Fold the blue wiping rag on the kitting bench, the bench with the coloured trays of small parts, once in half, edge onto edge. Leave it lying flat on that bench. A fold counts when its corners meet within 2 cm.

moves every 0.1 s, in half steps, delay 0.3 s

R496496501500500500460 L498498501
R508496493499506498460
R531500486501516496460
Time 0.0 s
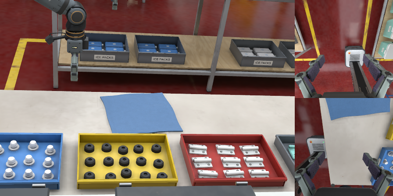C532 R454689583500600500512500401106e387587569 L478689763500600500512500401106e398644754

R553502481502526493460
R571510480501536491460
R586514480501542489460
R590518480503546489460
R588518481503548489473
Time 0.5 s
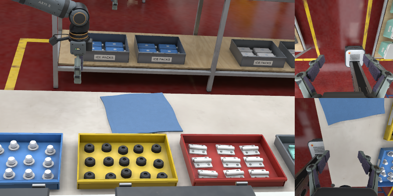C532 R459689581502600501503501400077e383599571 L478689763500600500511500401106e398644754

R580520481502548487500
R572520482500548487500
R562518483500548487500
R558518484500550487500
R552518484500550487500
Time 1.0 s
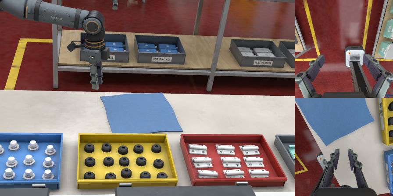C532 R476693576509600502472504404027e390622584 L479689763500600500512500401106e398644754

R550520485500550487500 L497500503
R544520486502550487500
R540520488502550485500
R536520489502550485500
R532520488500548487500
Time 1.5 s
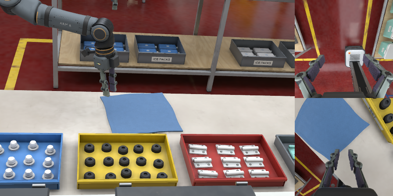C532 R489698572517599498440509420027e401628593 L479689763500600500512500401106e398644754

R529520491500548487500
R525522492502548487500
R521524493502550487500
R519524492502550487500
R515524495502550487500
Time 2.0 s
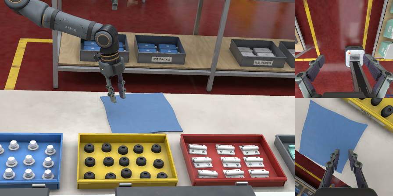C532 R495703570523597494421515441027e405630597 L478689763500600500512500401106e398644754

R511524496502548487500
R508526498502548487500
R504526499503548489500
R502520499501536491500
hold
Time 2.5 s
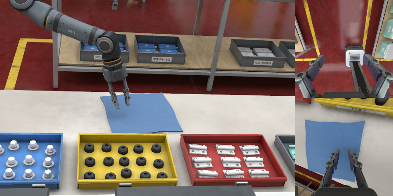C532 R499708569528595487407523471027e408631601 L478689763500600500512500401106e398644754

hold
hold
hold
hold
hold
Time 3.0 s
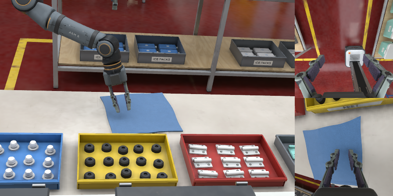C532 R500712569529594483405528489027e409632604 L478689763500600500512500401106e398644754

hold
R494494502
hold
R494494502
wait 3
R497498505
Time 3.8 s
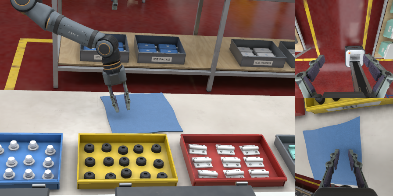C532 R499711569529594483405528489027e408633603 L478689763500600500512500401106e398644754

R496502508500502500500
R494506508
R493508511
R493510511
R493510511
R495510510
R496510508
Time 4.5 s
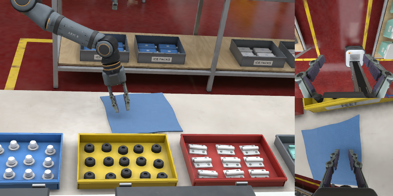C532 R499713570529594482404528490027e408633604 L478689763500600500512500401106e398644754

R497512505
R497512503
R496512501
R496512501
R496512501
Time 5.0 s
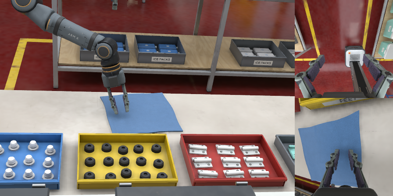C532 R498716571529594482404528490027e408634605 L478689763500600500512500401106e398644754

R499512503
R497512503
R499512503
R496510501
R497496503
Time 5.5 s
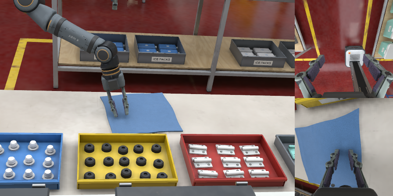C532 R498719571529594482404528490027e410634606 L478689763500600500512500401106e398644754

hold
hold
hold
hold
hold
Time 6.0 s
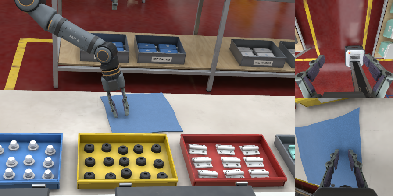C532 R498719571529594482404528490027e411634607 L478689763500600500512500401106e398644754

R496498501
R492500500
R483502499
R468504497
R450504495
R431504492
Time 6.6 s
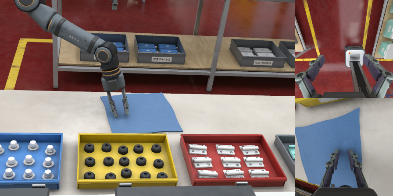C532 R498719571529594482404528490027e411634607 L478689763500600500512500401106e398644754

R415502491
R407500491
R403500490500500500500
R403502490
R403502490
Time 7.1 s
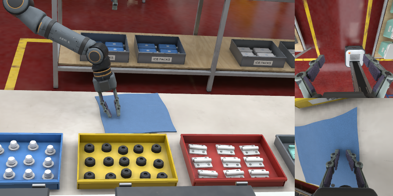C532 R489720570529594482404528490026e400636602 L478689763500600500511500401106e398644754

R403502490
R401502491
R401502491
R401502491
R401502491
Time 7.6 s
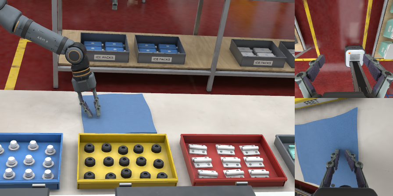C532 R471720567530594482405528490025e381632592 L478689763500600500512500401106e398644754

R401502491
R403502490
R403502490
R414502491501500502497
R427502495501500502509
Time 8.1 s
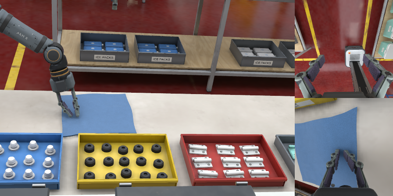C532 R452721565530594481405528490025e369621582 L478689763500600500512500401106e398644754

R451500498
R470500499
hold
hold
hold
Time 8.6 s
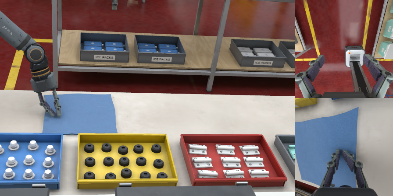C532 R437721563530594482405528490024e364609575 L478689763500600500512500401106e398644754

hold
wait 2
R496486499
R501472504
R524454524505496509500
R555442548507492517500
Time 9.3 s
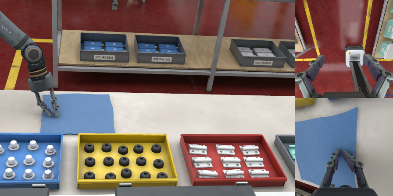C532 R436721563529594482405528490024e365607575 L478689763500600500511500401106e398644754

R582446567510492520500
R598454580510492520500
R606468586509492516500
R612478591509492514500
R615486592509492514500
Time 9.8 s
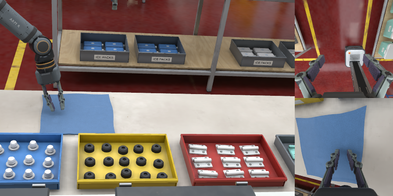C532 R442714568524596485403522488027e371602572 L478689763500600500512500401106e398644754

R616492592509494514500
R616498592509494514500
R616504592507494515500
R611520587508492519500
R598532580510490520500
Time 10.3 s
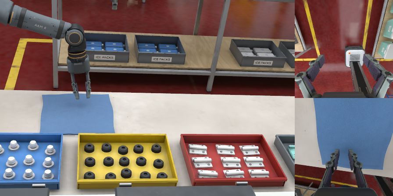C532 R464710584513599492402512485027e379629588 L478689763500600500511500401106e398644754

R567530559507492517500
hold
R510506513
hold
hold
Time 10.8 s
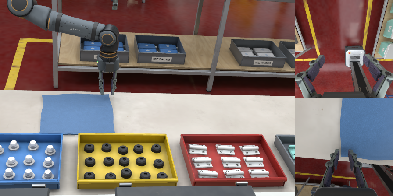C532 R485715600501600500402501480027e405639611 L479690763500600500512500401106e398644754

hold
R498498501500500500500
R496500501
R490504503500502500500
R489506504
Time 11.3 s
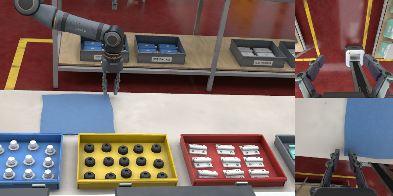C532 R486716602500600500402500479027e408639614 L478689763500600500512500401106e398644754

R487508504501504497500
R487508506501504497500
R491510505
R495512504500502500500
R497514503
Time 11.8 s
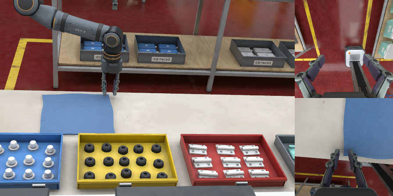C532 R486717602500600500402500480027e407639614 L478689763500600500512500401106e398644754

R498514501
R498512501
R496512501
R496512501
R496516501
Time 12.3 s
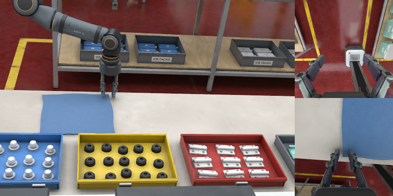C532 R485720602500600500402500482027e407640614 L479689763500600500512500401106e398644754

R496496501
hold
hold
hold
hold
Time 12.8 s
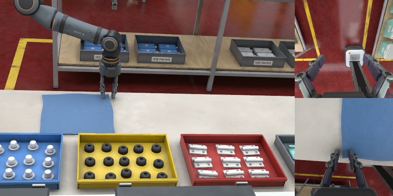C532 R485721602500600500402500482027e408639615 L478689764500600500512500401106e398644754

R496498501
R496500501
R496502501
R496504501500500500494
R492502500
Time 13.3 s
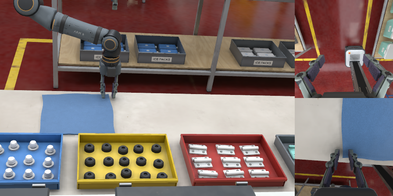C532 R485720602500600500402500482027e407640615 L478689763500600500512500401106e398644754

R489502499500500500487
R489502499
R489502499499500498493
R487502498500500500493
R487500500500500500495
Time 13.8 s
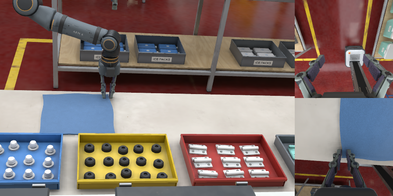C532 R484721602500600500402500482014e407640614 L478689763500600500511500401106e398644754

R489502499
R492502500
hold
hold
R483466499500500500490
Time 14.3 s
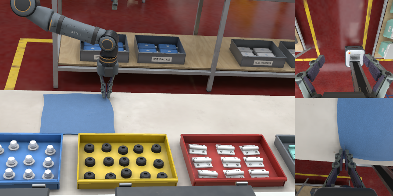C532 R482721602500600500402500482004e405640613 L478689763500600500512500401106e398644754

R472430496500498500500
R460402492500496500500
R451392492
R441394491503494501500
R434400491
R421414487501494502500
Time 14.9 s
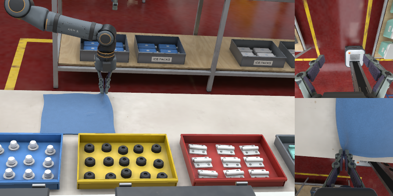C532 R480713601501600499402501481003e399640609 L479690763500600500511500401106e398644754

R408430487501494502500
R397452484501494502500
R389476486503494501500
R388504489503494503500
R390530490503494503500
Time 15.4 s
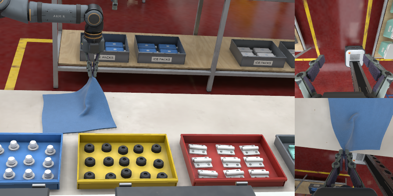C532 R467695598501600499402501478003e385630590 L478690763500600500512500401106e398644754

R397548492
R405556492503496503500
R429542495503496501500
hold
hold
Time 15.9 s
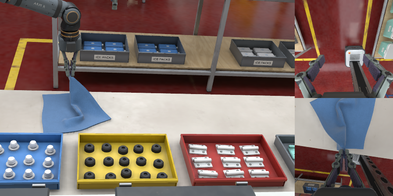C532 R446696595501600499403501475003e379600571 L478689763500600500512500401106e398644754

hold
hold
hold
hold
hold
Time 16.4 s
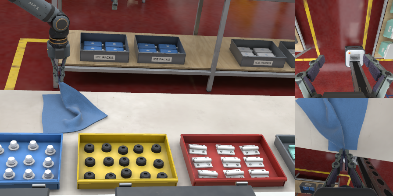C532 R438702594500600500404500473003e382591569 L478689763500600500512500401106e398644754

R496498499
hold
hold
R496496499
hold
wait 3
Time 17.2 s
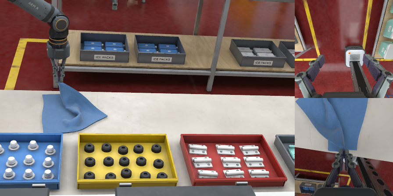C532 R438702594500600500404500473003e382591569 L478689763500600500512500401106e398644754

R477522499500500500500
R453548498500502500500
R434570497500504500500
R427574495
R437562494
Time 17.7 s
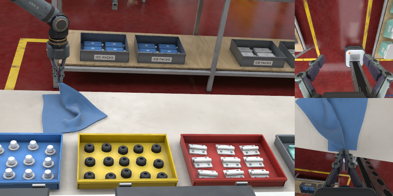C532 R437703594500600500404500473003e382591569 L479689763500600500512500401106e398644754

R453544496
R472526498
hold
hold
hold
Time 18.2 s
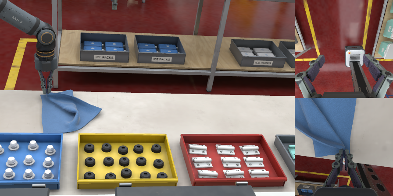C532 R426716593500600500403500475003e366606574 L478689763500600500512500401106e398644754

hold
R496498501500502500524
hold
hold
hold
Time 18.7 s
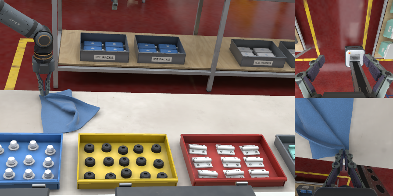C532 R424718592500600500403500475004e365608575 L478689763500600500512500401106e398644754

hold
hold
R500492500500498500500
R511472496500488500500
R524448490500478500500
R543434484500468500500
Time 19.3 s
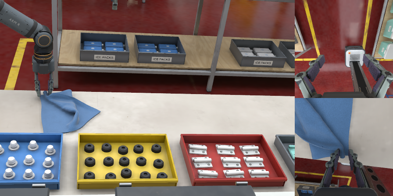C532 R424718592500600500403500476027e365608575 L478689763500600500511500401106e398644754

R570434476500462500500
R594442466500460500500
R613454459500462500500
R620468456500462500500
R623484458500464500500
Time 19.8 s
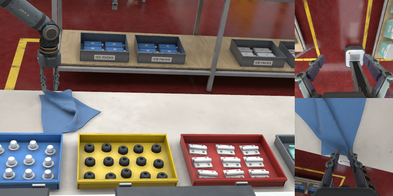C532 R432708589500600500409500459027e377594570 L479689763500600500512500401106e398644754

R624496459500464500500
R627508463500464500500
R629518462499464498500
R627528465497460499500
R616540468497458499500
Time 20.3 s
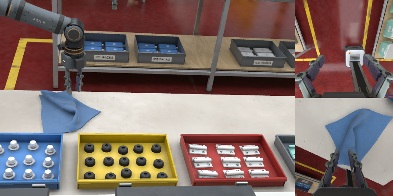C532 R459704578500600500423500436027e382621582 L478689763500600500512500401106e398644754

R595552475497454499500
R567554486497456499500
R539540496497468499500
hold
hold
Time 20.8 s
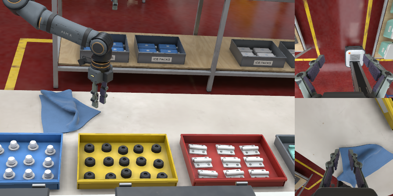C532 R479711571500600501441501419027e403630597 L479689763500600500512500401106e398644754

hold
hold
R497498503498500501500
hold
hold
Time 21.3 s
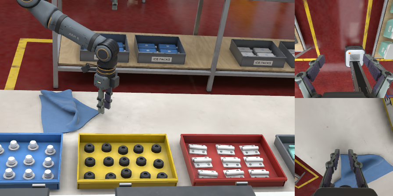C532 R483715571500600500450500413027e413629602 L478689763500600500512500401106e398644754

hold
R472508525500496500500
R450518547500492500500
R448520548500490500500
hold
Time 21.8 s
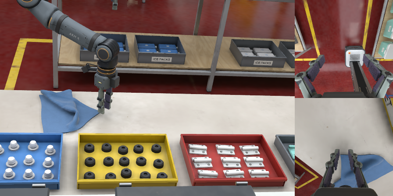C532 R483715571500600500450500413027e414629603 L479689763500600500512500401106e398644754

hold
R494500508502500499500
hold
R497498503
hold
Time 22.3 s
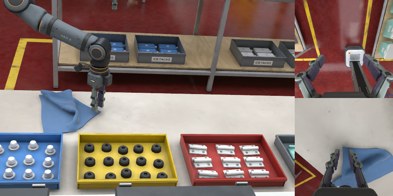C532 R476718577500600499454499411027e403634601 L478689763500600500512500401106e398644754

hold
R497498499
R499502498
R499506498
R497510499
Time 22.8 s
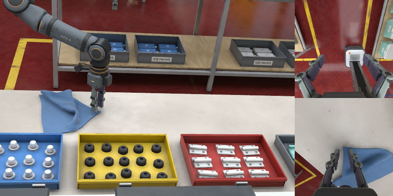C532 R476718577500600500453500412027e403634601 L478689763500600500511500401106e398644754

R498512501
R498512501
R499512503
R497512503
R498498501
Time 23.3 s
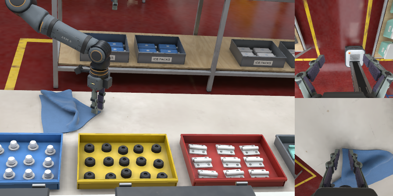C532 R476720576500600500453500412027e404634602 L479689763500600500512500401106e398644754

R498496501
hold
hold
hold
R495498504
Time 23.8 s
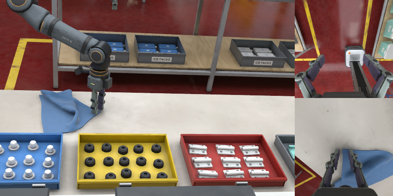C532 R477721576500600500453500412027e405634602 L478690763500600500512500401106e398644754

R495498504500500500494
R494498502
R495498497500500500487
R494498495
R494498494499500498491
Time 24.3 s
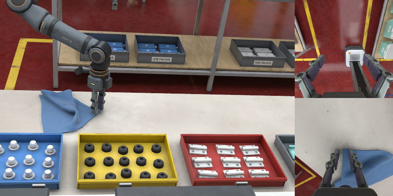C532 R477721576500600500453500411026e405634602 L478689763500600500512500401106e398644754

R491498492499500498493
R491498490500500500495
hold
hold
hold
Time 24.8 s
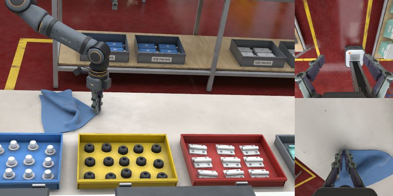C532 R476721575500600500453500411004e404634601 L478689763500600500512500401106e398644754

hold
R488458495501514497490
R476422489503528497500
R457398476505536494500
R441398464509540495500
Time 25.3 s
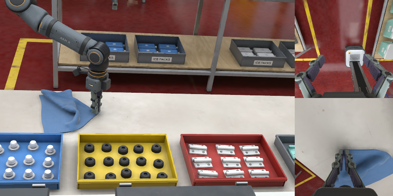C532 R475721574500600500453500412003e404633601 L478689763500600500512500401106e398644754

R426412452509540495500
R418428440511540495500
R412450433511538495500
R410472425511540495500
R411498423508540493500
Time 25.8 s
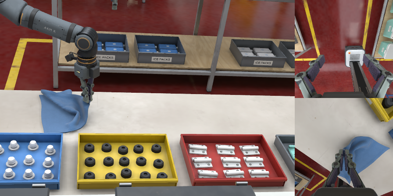C532 R466704567504600502433504426003e389625586 L478689763500600500512500401106e398644754

R418516425506538494500
R440518443505528494500
hold
hold
hold
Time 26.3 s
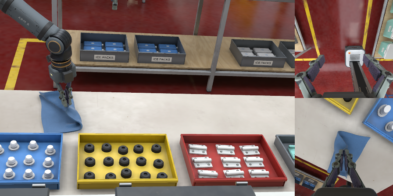C532 R449702551510599506416512447003e381598571 L478689763500600500512500401106e398644754

hold
hold
hold
hold
R495496504
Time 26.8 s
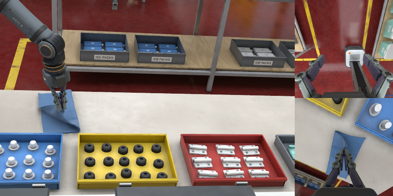C532 R447703549511599506415512449003e380597570 L479689763500600500512500401106e398644754

hold
hold
R497496503
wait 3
R479510481501510497500
R465524461501520497500
R451540444503528495500
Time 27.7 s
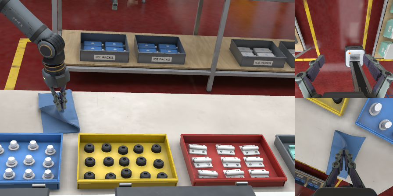C532 R447703550511599506415512449003e381596570 L478689763500600500512500401106e398644754

R448548441503532495500
R449552445500536494500
R455552451500536494500
R466544465501528496500
R476534476
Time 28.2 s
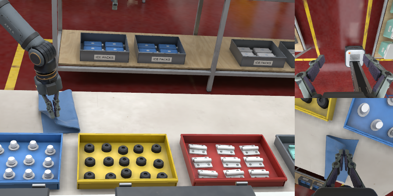C532 R441708542513599506410515460003e378602572 L478689763500600500512500401106e398644754

hold
R491508497
hold
hold
hold
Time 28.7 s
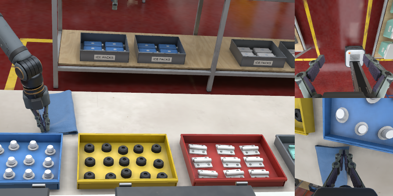C532 R435716535517598505405517476003e377612576 L478689763500600500512500401106e398644754

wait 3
R500496500
hold
hold
R499498503
hold
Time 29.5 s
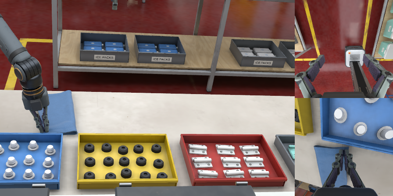C532 R435717535517598505405517476003e377613576 L478689763500600500511500401106e398644754

hold
hold
R498496501500502500524
hold
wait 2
R497498503
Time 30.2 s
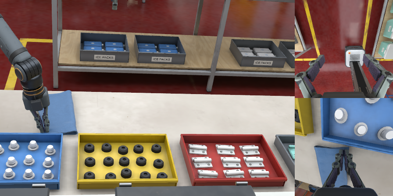C532 R435717535517598505404517476004e377613577 L478689763500600500512500401106e398644754

hold
R497494503
R496478501
R498458501
R512432492499498503500
R527410485497498505540
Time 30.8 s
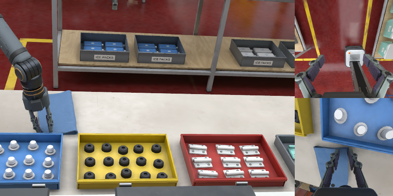C532 R435717535517599505404517477027e377613577 L478689763500600500512500401106e398644754

R539396477499500509540
R545388476497500509540
R547386475497500511540
R545390476497500509540
R531418484498500507540
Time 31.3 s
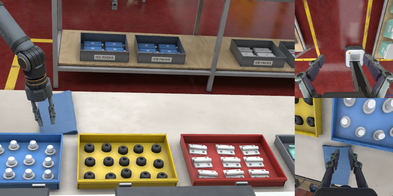C532 R439705532515599503404515476027e379600571 L478689763500600500512500401106e398644754

R515450493499500504540
R502478499501500502534
hold
hold
hold
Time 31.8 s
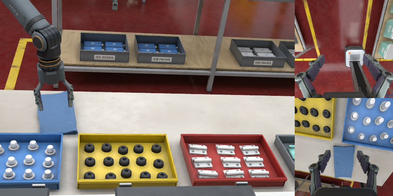C532 R447687527509600501403509476085e387586569 L479689763500600500511500401106e398644754

hold
hold
hold
hold
hold
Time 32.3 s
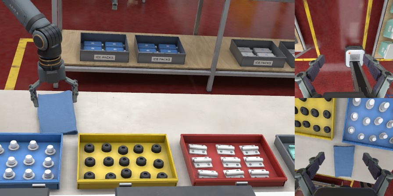C532 R447687527508600502403509476106e387587569 L478689763500600500512500401106e398644754

hold
hold
hold
hold
hold
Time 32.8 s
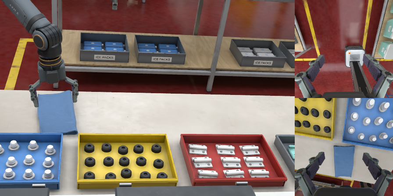C532 R447687527508600502403509476106e387587569 L478689763500600500512500401106e398644754

done
